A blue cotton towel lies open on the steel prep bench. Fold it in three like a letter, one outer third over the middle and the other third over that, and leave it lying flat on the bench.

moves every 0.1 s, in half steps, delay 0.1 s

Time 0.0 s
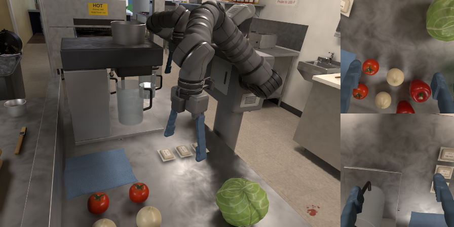C527 R511582505500600500561500421124e480532581 L514593381501600500561499421124e534511460

hold
L500500500500498500500
L498504500502492500500
L496508498502484502500e488514496
L494516496504470504500e480526492
L490522492506458506500e472536490
L486526490508446506500e468546485
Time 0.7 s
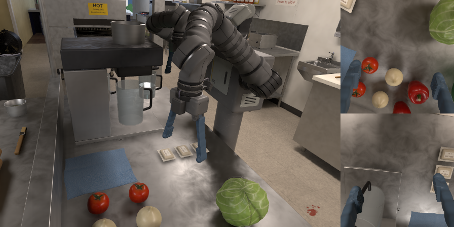C527 R511582505500600500561500421124e480532581 L514594381500600501566501425124e532513460

L484530486510438508500e462556483
L478532484510430508500e458568483
L472532480510424508500e456576483
L466532479510422508500e456584483
L464534477508422510500e458592483
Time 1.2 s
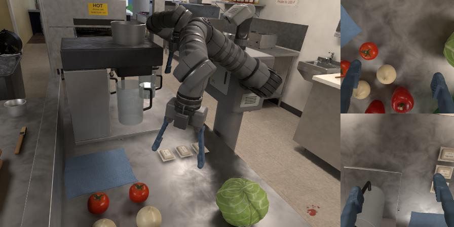C527 R511582505500600500561500421124e480532581 L510600378493600506592509462124e524526456

L460534477508426510500e462598487
L458534481508430510500e466600487
L456534485508436508500e472600488
L456534489508442508500e476600490
L456534493508448506500e482598494
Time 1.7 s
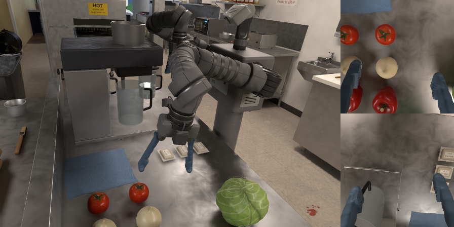C527 R511582505500600500561500421124e480532581 L500608373482598505596516525124e515547453

L458534499508454506500e486592494
L462532505508462504500e492582498
L466530509508470502500e496572498
L472528508506476502500e498560500
L480524508504482500500e500548500
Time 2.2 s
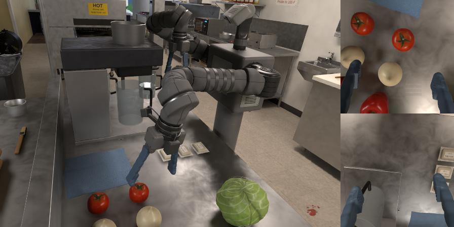C527 R511582505500600500561500421124e480532581 L491615373478597504581516557124e512567452

L486518506504488500500e500534500
L490510504e500520500
L496506502502496502500
hold
hold
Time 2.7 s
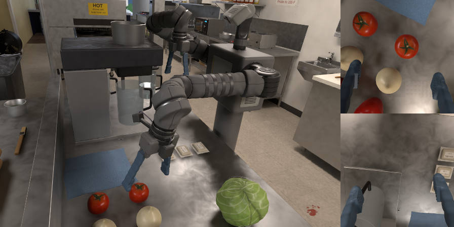C527 R511582505500600500561500421124e480532581 L488619374478597505575514564124e512575452

hold
hold
L500496496498500500500
L500492490496498500500
L500486480492496500500
L500478470490492502500e502508490
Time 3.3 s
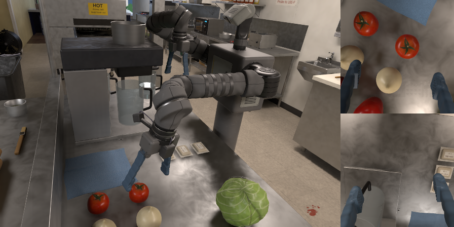C527 R511582505500600500561500421124e480532581 L488619374477597504575515565124e512575452

L499468460486490502500e504512486
L499458452482488502500e506512482
L497448446478486504500e506514482
L497440440474484504500e508516478
L495432436470484506500e508518476
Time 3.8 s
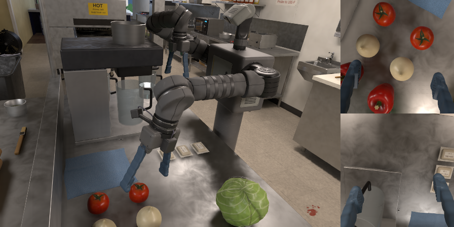C527 R511582505500600500561500421124e480532581 L488611365476597491569524568124e513577449

L491422434468484507500e510520474
L487414436466484509500e512522472
L481408440462484507500e512524470
L475404448460486509500e514528470
L467400457458490509500e516530470
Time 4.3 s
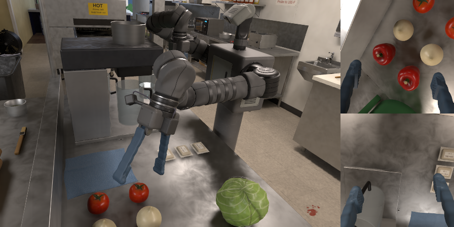C527 R511582505500600500561500421124e480532581 L486593351474590464559544568124e515580442

L459398469458494507500e515528468
L450398483456498505500e518526470
L438398501454504503500e518524470
L430398519454512497500e516520472
L425400537454518491500e516510474
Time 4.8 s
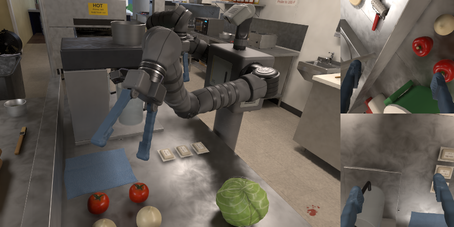C527 R511582505500600500561500421124e480532581 L476570345473572436554566552124e519586435

L421404551454522485500e514502474
L419412563454526479500e512496476
L419424573454528471500e510492478
L421440579453528467500e510490478
L425460579455526463500e512490478
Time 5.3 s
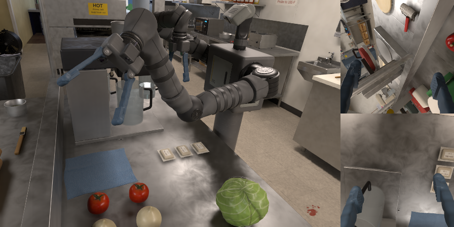C527 R511582505500600500561500421124e480532581 L458549356469549419569571516124e521586430

L427480577457524461500e512492478
L433498571459522459500e512492478
L437516565461520457500e512492478
L445532557463516457500e512494478
L453546545465514457500e514494478
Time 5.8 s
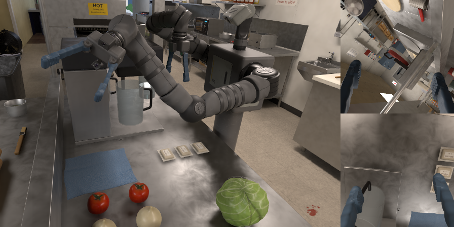C527 R511582505500600500561500421124e480532581 L442545373466530411587545483124e524584425

L461556535467512455500e514496478
L468564525469508456500e514496478
L474570516473506456500e514496480
L482574506475504458500e514498482
L490574496477502460500e514498482
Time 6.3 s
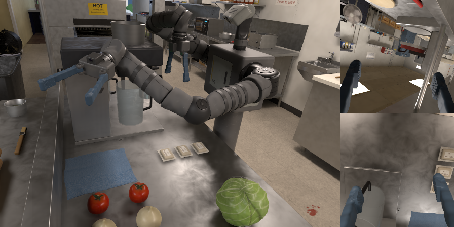C527 R511582505500600500561500421124e480532581 L434556381468519407595511469124e526583421

L496574492479502462500e514500482
L500570486483500466500e514500482
L506564482485500468500e512500484
L508556482488498472500e510498486
L510550482488498476500e510498488
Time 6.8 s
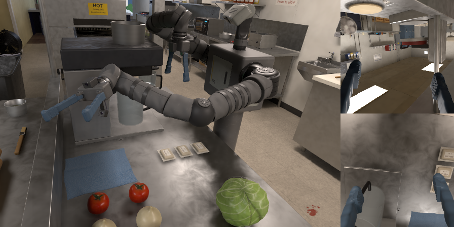C527 R511582505500600500561500421124e480532581 L432574379471511405592475470124e529583417

L510542482490498480500e508498490
L510536484492498482500e506500492
L508528486494498486500e504500494
L506520490496498490500e504500496
L504512494
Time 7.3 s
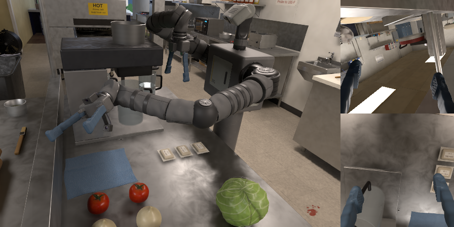C527 R511582505500600500561500421124e480532581 L434583376475507404587458474124e531583415

hold
hold
hold
R508492504502500492480 L498500502500506486489
R516480510502500484460 L494500502498512470478
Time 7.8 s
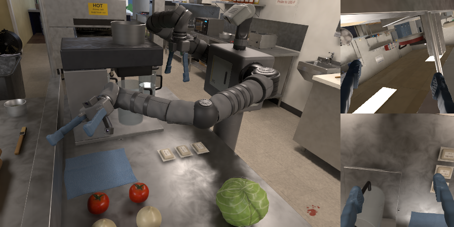C527 R511582505500600500561500421124e480532581 L435585375475507403586456475124e531583414

R526466516504500472500 L492500504493520450500
R532454521503500464460 L492502508489526438467
R536446523503498458500 L494504510487532430500e531460461
R536442523503498458460 L494508512485534430469e533458461
R534438523501496458460 L496510516483534430500e533458465
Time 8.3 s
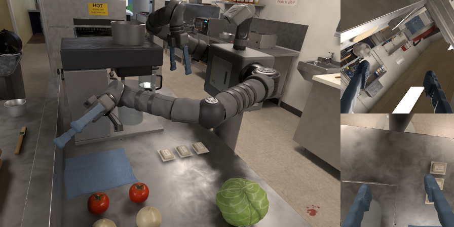C527 R516575508518598502560490421095e479534583 L434585376466511407564430468098e536578408

R532434523499496458474 L498514518481534430500e534462469
R528430526497496458500 L502514520479536430500
R524428528495494458500 L504518522477538432500
R520426528493494458500 L506520526477538434500
R518424530491494458500 L508524528475540434500
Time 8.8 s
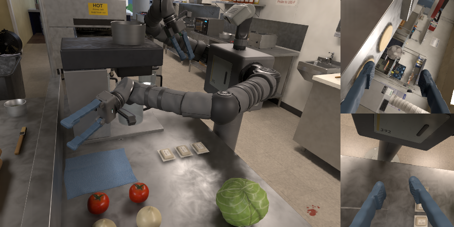C527 R524559514551586502556469423043e477539587 L433588380449522417503404473080e543569401

R514424530489494460500 L510528530475540436500
R511424532487494460500 L513530532473542436500e532470479
R509426532485498462500 L515534534473542438500e532470481
R505428532483502462500 L517538536473544438500e530472484
R508438524481508466500 L521542538473546440500e530478484
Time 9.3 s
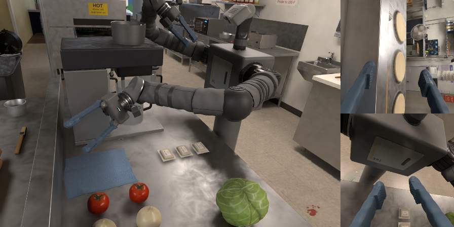C527 R527542521575566497545446429043e475546591 L436594387438534429451413500080e551563396

R508452514482516470500 L523546538475548440500
R514472500484526476500 L525552542475548440500
R518488486486532480500 L525556542477548440500
R520502472488538484500 L527562544479550440500
R521510462492540486500 L527566546481552440500
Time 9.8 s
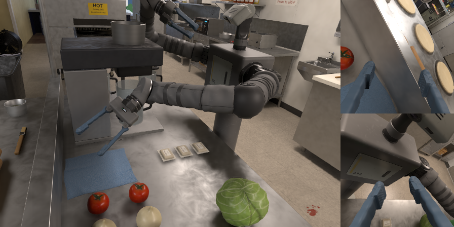C527 R530532523585548477522429433043e474555601 L441605396435551444425446538080e556559393

R521514456494540486500 L529574548485552440500
R521516452494538486500e509526546 L529580552491552440500
R519518448492538484500 L531584556497552440500
R517518448492538482500 L531584561503550438500
R517516448490536480500 L529584570511550438500
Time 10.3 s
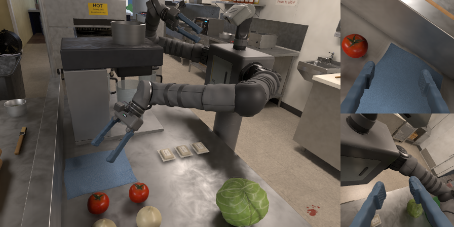C527 R535535513578537450494424435043e475562612 L447622407445574462432487572080e556558394

R515514450490534478500 L527578574519546440500
R511510456490528480500 L521562572521540450500
R507508466490522482500 L515542564521532462500e460510527
R504504480 L509522542516520478500
L504508518
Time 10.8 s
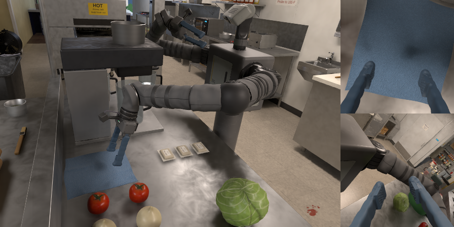C527 R538538502568521430468423445043e476568617 L453638422472595486458501591080e547560399

hold
hold
hold
L502516500500502500500
L504532502
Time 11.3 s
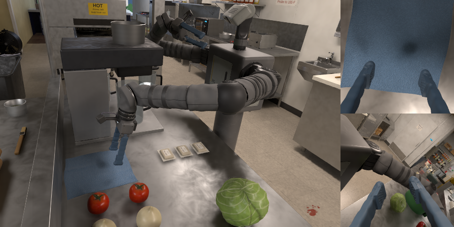C527 R538538501567519428465422447043e477569618 L454639424476597491461499592080e546560400

L506542504
L506538504500502500500
L504530502
L502522500500502500500
L500512500
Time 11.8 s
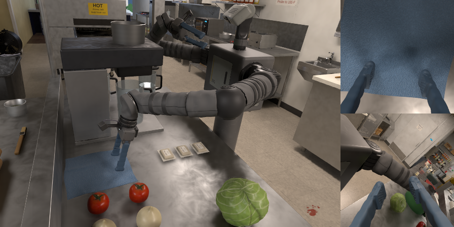C527 R538538501567519428465422447043e477569618 L455647425476597491463499593080e546564400

hold
L500502500
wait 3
L500504500
L500510500
L500514500
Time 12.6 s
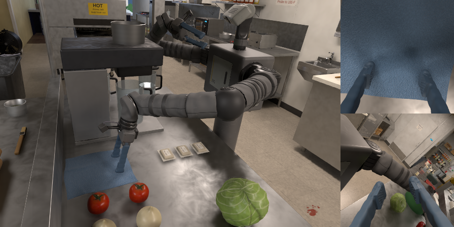C527 R538538501567519428465422447043e477569618 L455648425476597491463499593080e546566400

L500500500
hold
hold
hold
hold
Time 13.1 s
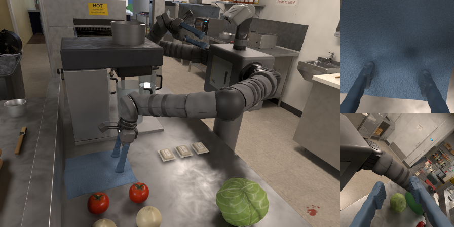C527 R538538501567519428465422447043e477569618 L455648425476597491463500593080e545566400

hold
R502508490498506498500 L506502502
R502518480496512496500 L514504506498500500500
R503528468492518494500 L530504512
R503530462486520492500 L544504519500502500500
R503526458478520492500 L554504521500504500500
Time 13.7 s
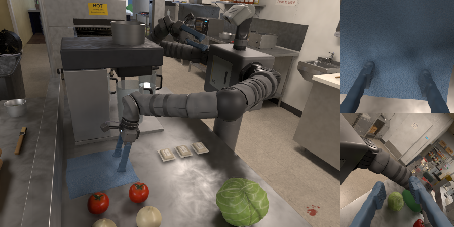C527 R538541498563516424461422451043e477570619 L457648426476597490463500593080e547565399

R503520460474516492500 L558504523
R501514462470512492500 L558504525500504500500
R499512462470510494500 L560504525502504498500
R497510462470510496500 L560504523502504498500
R495510462470512498500 L556504525500504498500
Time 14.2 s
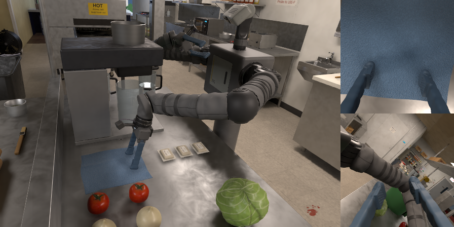C527 R539545489554496416452417473043e477578617 L469648431475596491466500594080e554564394

R493510460470514498500 L550504521e522490488
R491512460470516500500 L538500515500502500497
R489514460472516500500 L520488502500502500496
R487516462474520502500 L500472490500502502490
R483520462478522502500 L478454470498500506500
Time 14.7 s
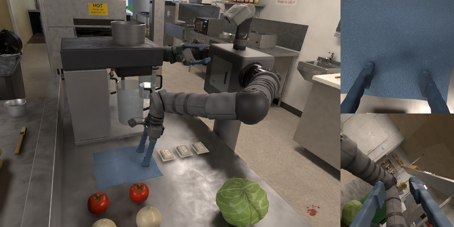C527 R538548480545476414450414498043e475579611 L479648435475596491468500595080e559562391

R481524460480526502500 L459448449496500510494
R481530460482528502500 L443460429496500514500
R483534460484530504500 L431480413494500518492
R485538462488530504500 L424494403492500520500
R487540462492532506500 L422498401492500522491
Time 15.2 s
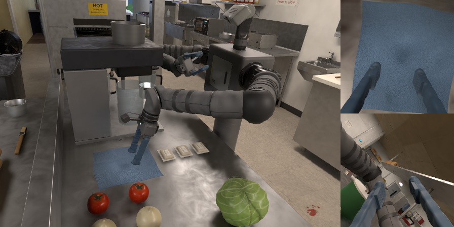C527 R534553472529462412453414521043e472574600 L470639423468594489468500595056e562562390

R487544464496532506500 L422498401492500522500e502520498
R491544466498532508500 L424498403492500522495e498518500
R494540472500528506500 L435500417492500520500
R496534478502522506500 L449500435494500516500
R498520488 L469500460
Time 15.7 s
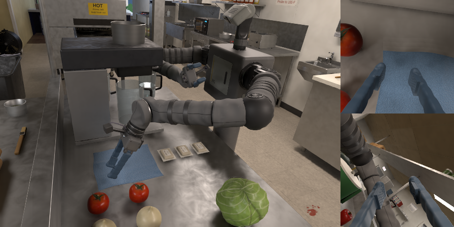C527 R532563464510460409465413535043e472581586 L453639402454587485468500595042e562566389

R500510494 L486500482
hold
L498498500498500502500
L500500500
L500500500
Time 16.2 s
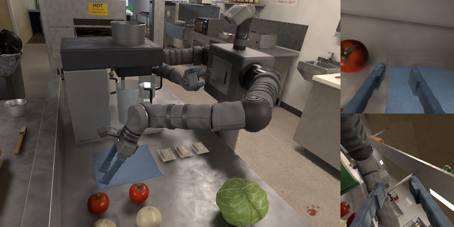C527 R532566462506461408468412536043e472583583 L449639397450585483468500595042e561568390

R500500498500500498500
R496510488506502494500
R492524474512506488500
R481542458518510480500
R473556448520514474500
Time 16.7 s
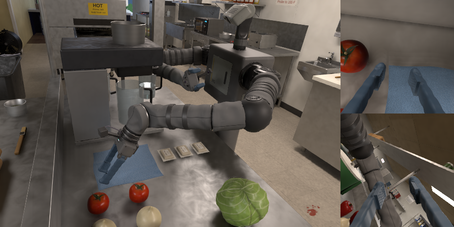C527 R531567460503463407465412533043e472583581 L449639397450585483468500595042e562568389

R471560446520518470500
R473558450517520468500
R477552458513520464500
R481548466511518462500
R484542470509518460500
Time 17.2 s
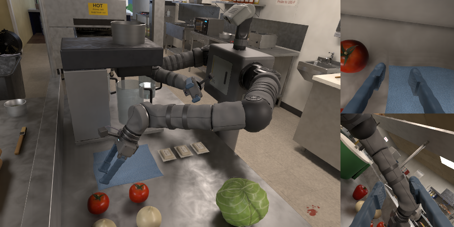C527 R525579449484477404449418527043e475594570 L449639397450585483468501595042e562568389

R484540472507516462500
R482540474507516462500
R478542474507516460500
R476546474509516460500
R472550472509516460500
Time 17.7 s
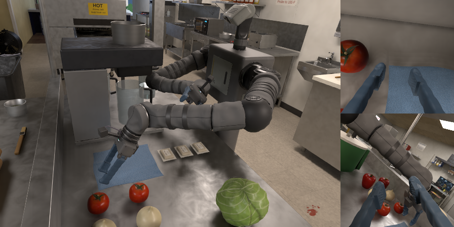C527 R521589443468491406430435530043e483609561 L449639397450585483468501595042e562568389

R468556473509516462500
R466562471511514462500
R465568467513514462500
R461572463515514462500
R463576459517512462500
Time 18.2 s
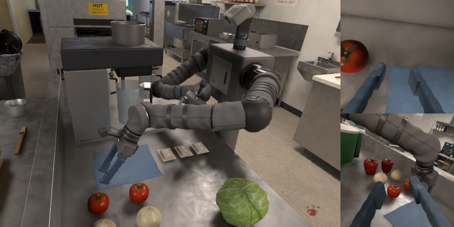C527 R515600437458508410418454535043e490619556 L449639397450585483468501595042e562568389

R461582455519512464500
R461582449519512464500
R461584445519512464500
R459580443519512464500
R459576443517512464500
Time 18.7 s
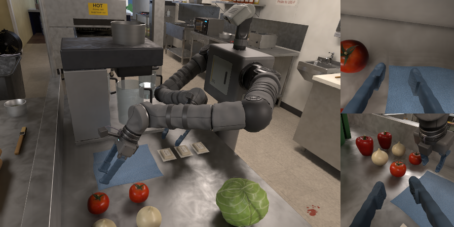C527 R505620425455535418411477539043e496622548 L449639397450585483468501595042e562568389

R457570443517514464500
R457564447515516466500
R463552455514514470500
R471538466510512476500
R484520482506508486500
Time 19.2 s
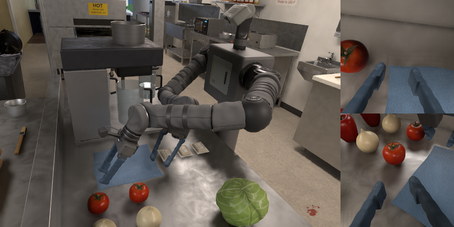C527 R496635413459556428411494546043e501619537 L449639397450585483468501595042e562568389

hold
hold
hold
hold
R502518500500498500500 L496516492500504500500
R504534502 L492532484500508500500
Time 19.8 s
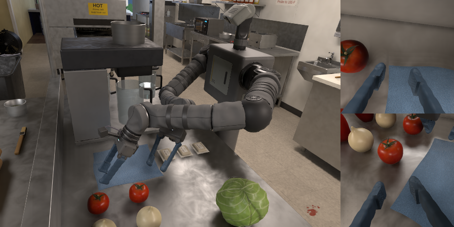C527 R494638410461562432413500550043e503618534 L449639397450585483468500595042e562568389

R504542502500498500500 L490542482500508500500
R502536502 L494538486500506500500
R502530502 L496530494
R500524500 L498524498
L498516500
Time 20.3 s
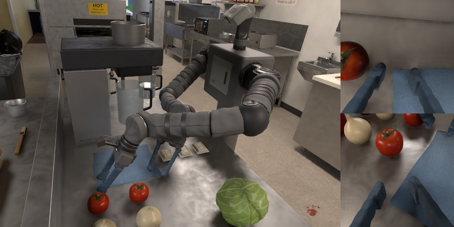C527 R494646411462561431413500549043e503620536 L447646394449585485473500596042e561572390

R500506500 L500508500
hold
R500506500500500498490 L502504500500500500491
hold
hold
hold
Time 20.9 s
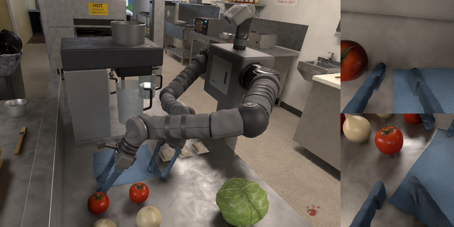C527 R494647411461561431413500549043e503621536 L447648394449585485473500596042e561573390

L500504500
hold
R502506500502500500490 L500504500500500500490
R498506498
R496506496500500498490 L500504498500500500490
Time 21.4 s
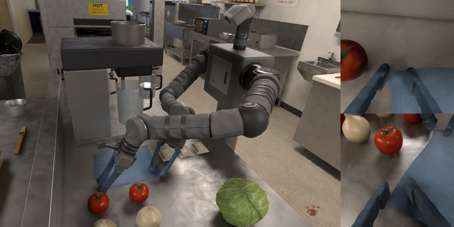C527 R494647411461561431413500549023e503621536 L447648394449585486473500596023e561573390

R494506494
R494506494500500498493 L500504498500500500493
R492506494500500500493 L500504500500500500493
R492506494500498500495 L500504500500500500495
R488506494
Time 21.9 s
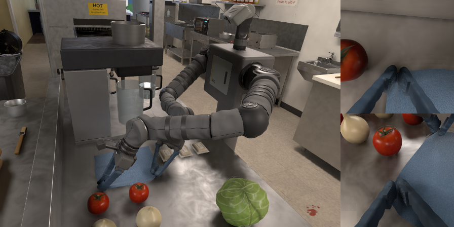C527 R493647410461561431413500549003e503620536 L447648394449585486473500596003e561573390

R486506494 L498506500
hold
hold
hold
hold
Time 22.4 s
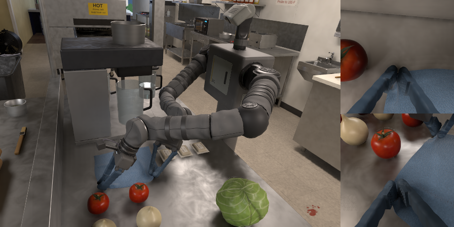C527 R491647409462561431412500548001e503619536 L447649394449585486473500596002e561573390

R504494488 L506492488
R508480476 L510478476
R513470464500504500500 L513468462
R515468464500506500500 L513468464
R504466488500512500500 L506466486500498500500
R492464516500516500500 L494464514500494500500
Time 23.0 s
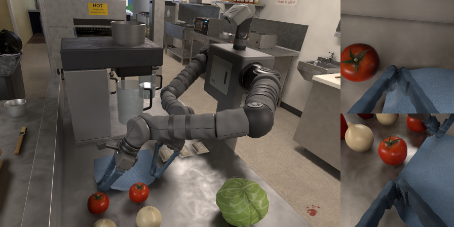C527 R492644404461561431413500549001e505616530 L449645389449585486473500596002e564572388

R483466540500522500500 L483466540500492500500e476474510
R477476552500526500500 L479476550500492498500
R475490556500530500500 L477490552500492498500
R475504556500530500500 L479504554500492498500
R477520552500532500500 L479518550500492500500
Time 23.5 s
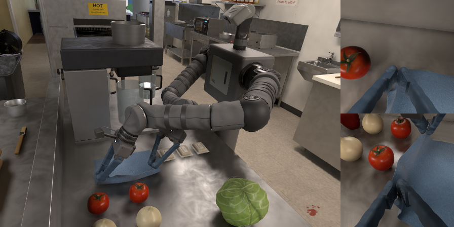C527 R490637410452561438421500561001e506618531 L447638394450585484469500595002e560568390

R479530544500530500500 L483530542500492500500
R485538532502526502500 L488538530500494502500
R490536520502520500524 L492538520500496502524
R496524510
L498512504500498500500
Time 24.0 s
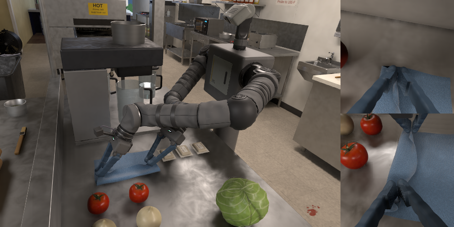C527 R485643420439561450436500577001e510624532 L443644404451585481463500593001e553570394

hold
L500502500
hold
R500498500 L500496500
R502486500 L502484500
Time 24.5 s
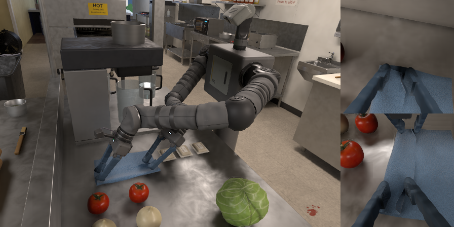C527 R485645421438562452439500579026e511624532 L443646405451585480462500593026e552570395

R504472502e494488494 L502470500
R516468498e490480490 L502466492
R524476496500500500483e496480486 L502474486500500500483
R534496489e500482484 L502496476
R534512487500500502500e498480484 L502514474
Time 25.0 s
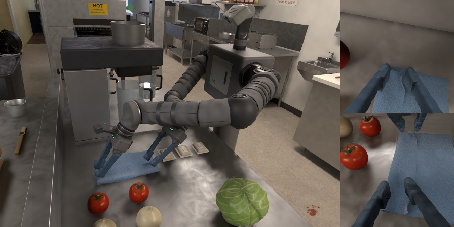C527 R487640421438562452439500579026e510622531 L443641404451585480462500593026e554568394

R524528492506500506500e494474484 L500528482508500502500
R510534496512500508500e492472484 L500534490512500506500
R502534500510500506500e496480488 L500532496512500506500
R500528500506500504515 L500528500506500504515
L500518502
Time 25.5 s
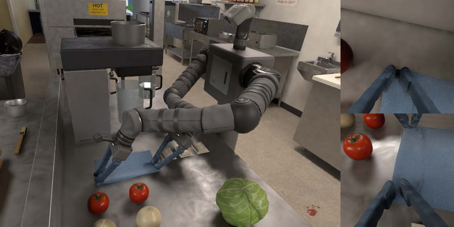C527 R492645419435561455439494579007e509617527 L443646400449585485462494592007e556572393

R500508500500500500500
hold
hold
hold
R500508500502500498515 L500506498500500498515
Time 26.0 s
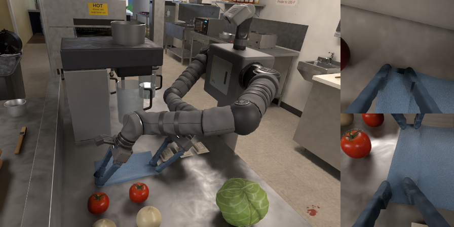C527 R492646419434561455439493579022e509617527 L443648401448584485462493592022e556573392

R498508506500500498500 L498506504498500498500
R494508512498500496517 L496506510494500496516
R492508518496500496500 L494506516
R490508518498498496500 L492506518496500498500
R490506518500498496500 L492504520498500500500
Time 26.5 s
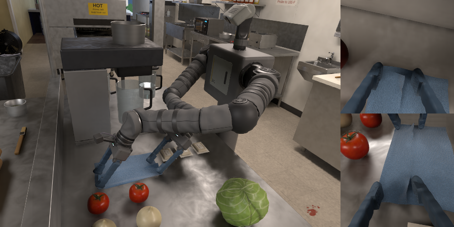C527 R491646421435561454440496580052e507618529 L443647402450585483462497593052e554572394

R488502518500500496500 L492500522
R488482520502502498500 L492480522
R488462524502506498496 L490460524500502498496
R481456544502510496500 L483452544498500498500e476468516
R473466566502516492492 L479466568498500498493e462470527
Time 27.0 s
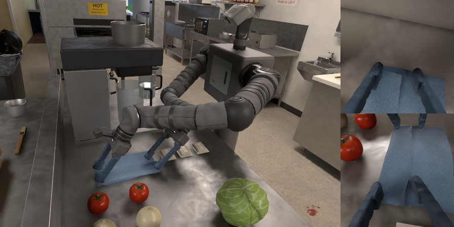C527 R489645424437562454440498580052e505619533 L441646406450585482462498593052e552570395

R463482587504518490500 L473480588
R461490591504518492500 L472490594498500500492
R465496583504516494500 L475494584
R473498566502514494500 L481498566498500500500
R485498538502510496500 L489498538
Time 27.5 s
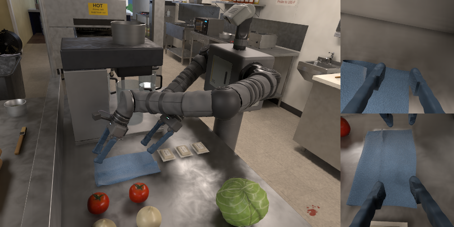C527 R481639442436567463450500587044e503625542 L435639425451585480462499593043e542566403

hold
R498500504
hold
hold
R498516498506500488500 L500520496504500490500
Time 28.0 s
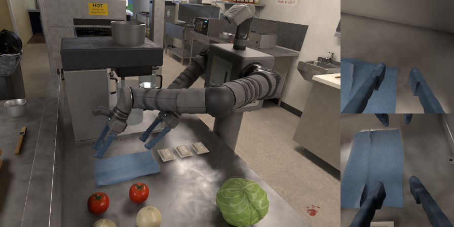C527 R480638447435568466454500589044e503627544 L434639429451585480462500593043e539566405

R500532498512498478500 L498536492506498484500
R500542496514498474500 L496544492508498482500
R502540498512498480500 L498536494
R502534498 L500530498502500494500
R500526500 L500524500
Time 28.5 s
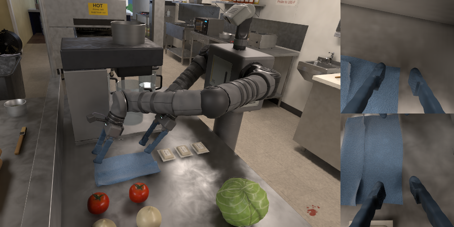C527 R479644447444577470453500588044e504626542 L434645428458589482461500592043e536569408

R500516500
R500508500 L500508500
hold
R498508502502500498489 L500506500502500500490
hold
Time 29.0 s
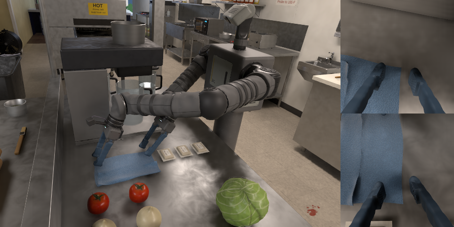C527 R480647447446579471453500588044e504627542 L434648428460590482462501592043e535570409

R498508500502500500500
hold
hold
R498506502
R498506502502500500490 L500506500500500500491
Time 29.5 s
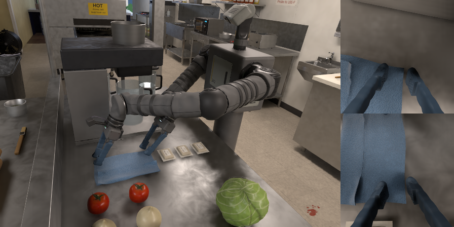C527 R480647447447580471453501588033e504627542 L434648428460590483462500592033e535570409

hold
R498506502502500500490 L500504500500500500490
L500506500
R500506500 L500504500500500500497
hold
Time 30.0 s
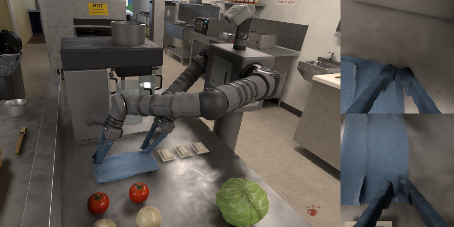C527 R480648447447580472453500588013e504627542 L434648428460590483462501592014e535570409

hold
hold
R498506500500500500500
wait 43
R500506502500500500494 L498504500502500500495
R500506502500500500494 L498504500502500500495
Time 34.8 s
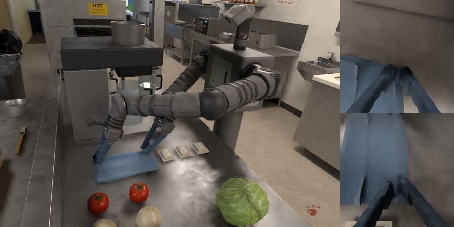C527 R480648447447580471453500588013e504627542 L434649428460590482462501592011e535571409

R498508500500500500493 L498506500500500500495
hold
hold
R500506502502500500495 L500504500500500500495
hold
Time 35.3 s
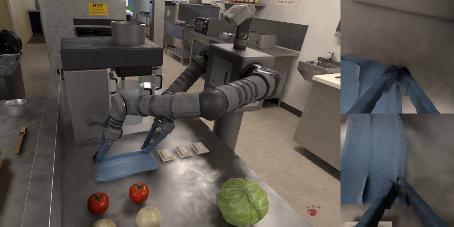C527 R480648447447580471453501588003e504627543 L433649428460590483461501592002e535571409

hold
hold
hold
R498508500 L500506500
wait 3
R498484504500500502500 L498484504
R496462506 L496460506
R504442490498498504500 L502440492e510464492
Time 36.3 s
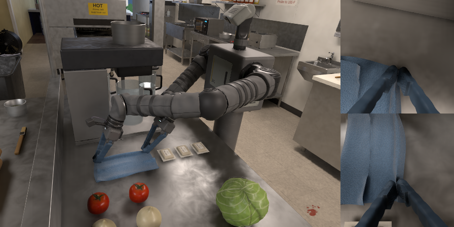C527 R479648447447580472453500588001e504627542 L433649428460590483461501592001e535571409

R514440470496496506500 L512438470e522462480
R523450448496496510500 L521452448
R527464440494496510500 L527466438
R529484434492494512500 L529486436
R529504436492492512500 L527504436
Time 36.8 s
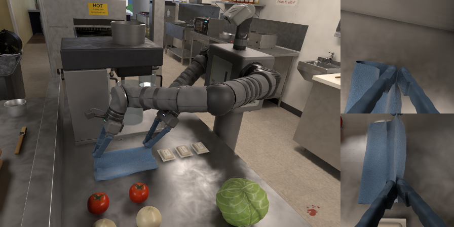C527 R482636440444576468451500587001e505622535 L436637421460590483461500592001e540564404

R525522440492492512500 L525524440
R521534450492492510500 L521538450
R515540464494494508500 L515542464
R512538476494496506524 L510538476500500500524
R506524488 L506526488
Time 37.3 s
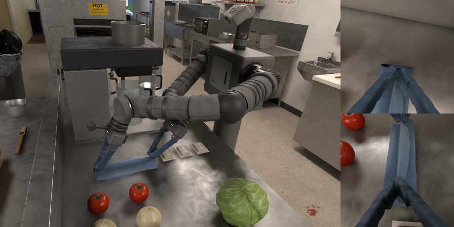C527 R488641427439570462446499584001e507618530 L441642409460590483462500592001e547568398

hold
R500504500
hold
hold
R500498500 L500498500
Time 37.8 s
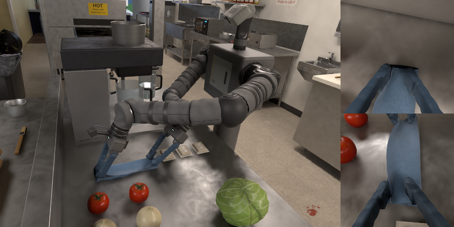C527 R488644426438568460446500584025e508619530 L442645407460590483461500592025e548570398

R502488502 L500488500
R502478504 L500476502
R502474510 L496472506
R498478516500500500483 L490478512500500500483e490484508
R494496520 L484498518e482492512
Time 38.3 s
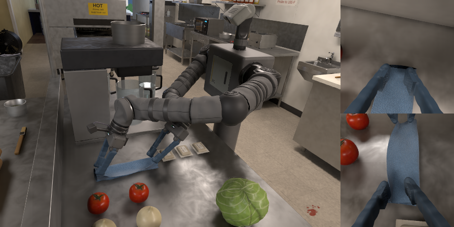C527 R489641427439568460446500584025e507619530 L442641408460590483461500592025e548568398

R492514520498500498500 L482516518498500500500
R494528516488500492500 L488528512484500494500
R496532508476500484500 L494532506474500488500
R496530504478500486500 L498530502476500490500
R498526500 L500526500486500494515
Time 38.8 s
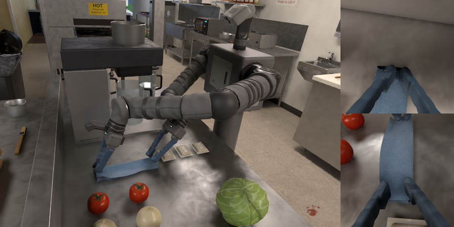C527 R488644430441568456446508584025e505622537 L439645411463590476462508592007e542568403

R502516498496498498504 L502518498
hold
hold
R500506500502500498500
hold
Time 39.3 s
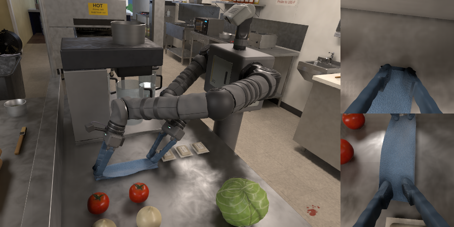C527 R488646430444567451445515583022e503624540 L439647410464589471462515591022e539569405

R498510500502500500515 L500508500502500500516
R502508496506500504500 L504508494506500502500
R506510490512500506517 L506510488512500504516
R512510486512502506500 L510508482512500504500
R512510486510502504500 L510508482510500504500
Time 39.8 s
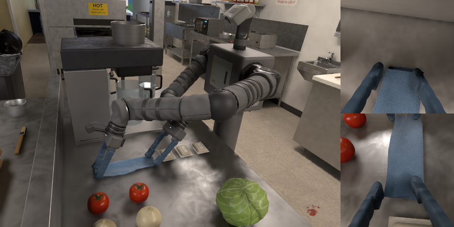C527 R488646429443567453445511583050e504623538 L439647410463589474462511592050e541569403

R514508484506500502500 L510506480506500502500
R514502484504498502500 L510500480504500502500
R512482484504496500500 L512476480504500500500
R514456490504490498500 L518448478
R530438504504482498500 L534426469504500500500
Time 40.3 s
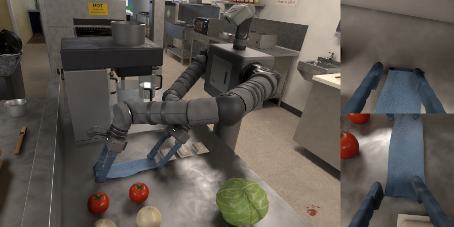C527 R491645426441568457444504583052e508621532 L442645405461590479461505592051e546570399

R550434523506476500500 L555420459504500498500e561458463
R567440537506472500500 L571422449506500498500e575460457
R573444543508472500500 L575426449506500498500e581464459
R565452541508476500500 L567436455506500498500
R551462533506480500500 L553450465506500498500
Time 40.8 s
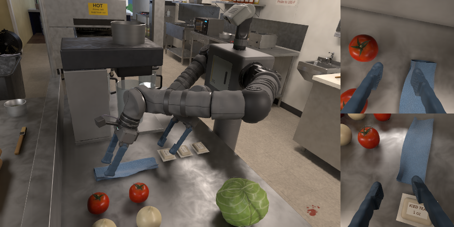C527 R504631432451571449429502571052e506621534 L455628395462591482461502592051e560561391

R528478520504488500500 L532472479
hold
R504500502 L502498498
R502500500
hold
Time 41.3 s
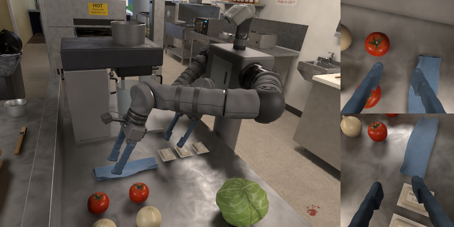C527 R509627435454572447424500566052e506622534 L460623392462591485461500592051e567559388

R498502498500500500461 L498502502500500500461
R484508494498504502500 L484512514
R466516489496510504500 L468524529498500502500
R442526481492518508500 L445540547498502502500
R428534475490524510500 L431550559
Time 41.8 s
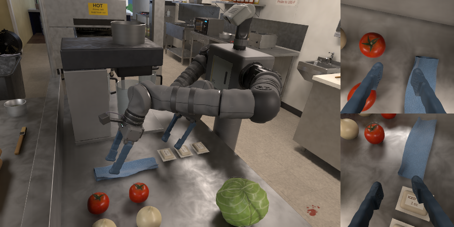C527 R505629434451571448427500568050e506622534 L457625395462591484461500592048e565560389

R420538473488526512500 L421556567498502504500
R422540473488524512500 L423558567498502504500
R440548479490518508500 L437564555498502504500e437526539
R460552487492510504500 L455566539498502502500
R480548494486506494500 L476558520488502498500
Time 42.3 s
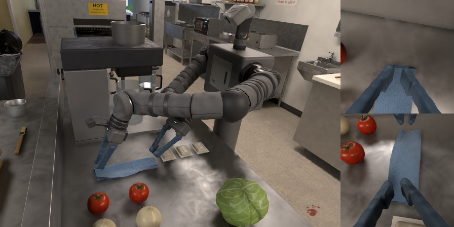C527 R489638428437563453440500580013e504620535 L441639408460590484463501593012e548565398

R492540498480502488500 L492546508478500494500
R498534502482500488500 L498534502480500494500
R502528500490498492509 L500528500488500496510
R502518500
R500508500500500500500 L500508500
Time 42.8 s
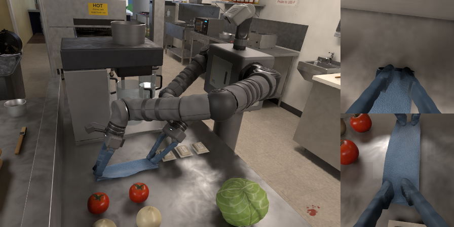C527 R488646428440561448442512580013e502623540 L439648410463589474464512592012e541569403

hold
hold
hold
R500506500502500500510 L502508500500500500510
R502506496504500502500 L504506496504500500500
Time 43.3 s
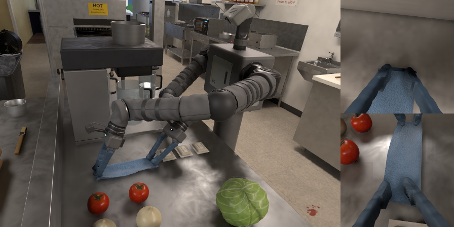C527 R488646428440561448442512580026e502623540 L439647410463589474463512592027e541569404

R504508494506500502510 L504508494506500502510
R508506492506500502500 L506506490506500502500
R508506492506500502500 L506508490506500502500
R508506490504500502500 L508506486506500500500
R508506490506500502500 L508506486506500500500
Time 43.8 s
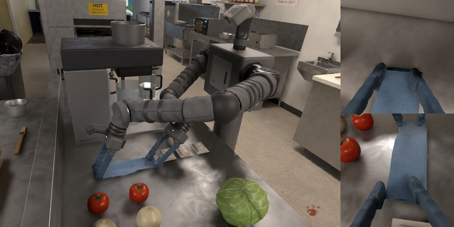C527 R489646427439561450441508581041e504622537 L440647409461589477463508593041e543569401

R506506492510500506500 L506506490512500504500
R504506496516500510500 L502506494516500508500
R502506498514500510500 L502506496514500506500
R502500498 L502500498
R504478496502496502500 L506474492
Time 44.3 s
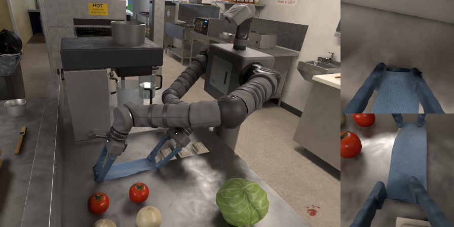C527 R490646425435561455441497581041e507621533 L441648407458590486463498593041e547571398

R512454496500490498505 L514446484500500498505
R532436507498482498500 L534424471
R548434525498476498509 L553420461500500496509e554454469
R565438537498472498500 L569422451500500496500
R571442543498472498503 L575424449498500494500
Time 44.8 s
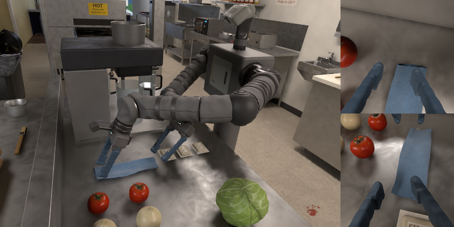C527 R496636427441562447432498573050e504620534 L447635401459590486463498593050e553566394

R565452541498476498500 L567438455
R553464533498480498500 L553450463
R530480520 L532472477500500496500
hold
R504498502 L502496500
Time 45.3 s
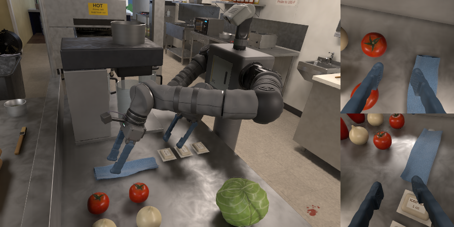C527 R508627434451561438421500562052e501622540 L460623393462591485463500593050e566560388

hold
L500500500
hold
hold
L500500500
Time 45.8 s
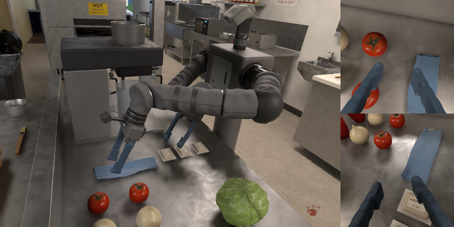C527 R508627435451561438422500562052e501622540 L460623393462591485463500593050e566560388

hold
hold
hold
hold
hold
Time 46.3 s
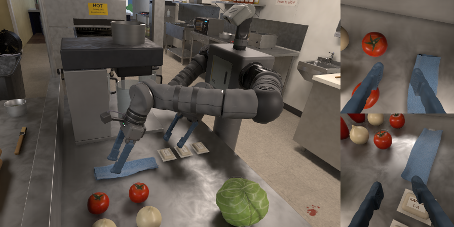C527 R508627435451561438422500562052e501622540 L460623393463591485463500593050e566560388

done
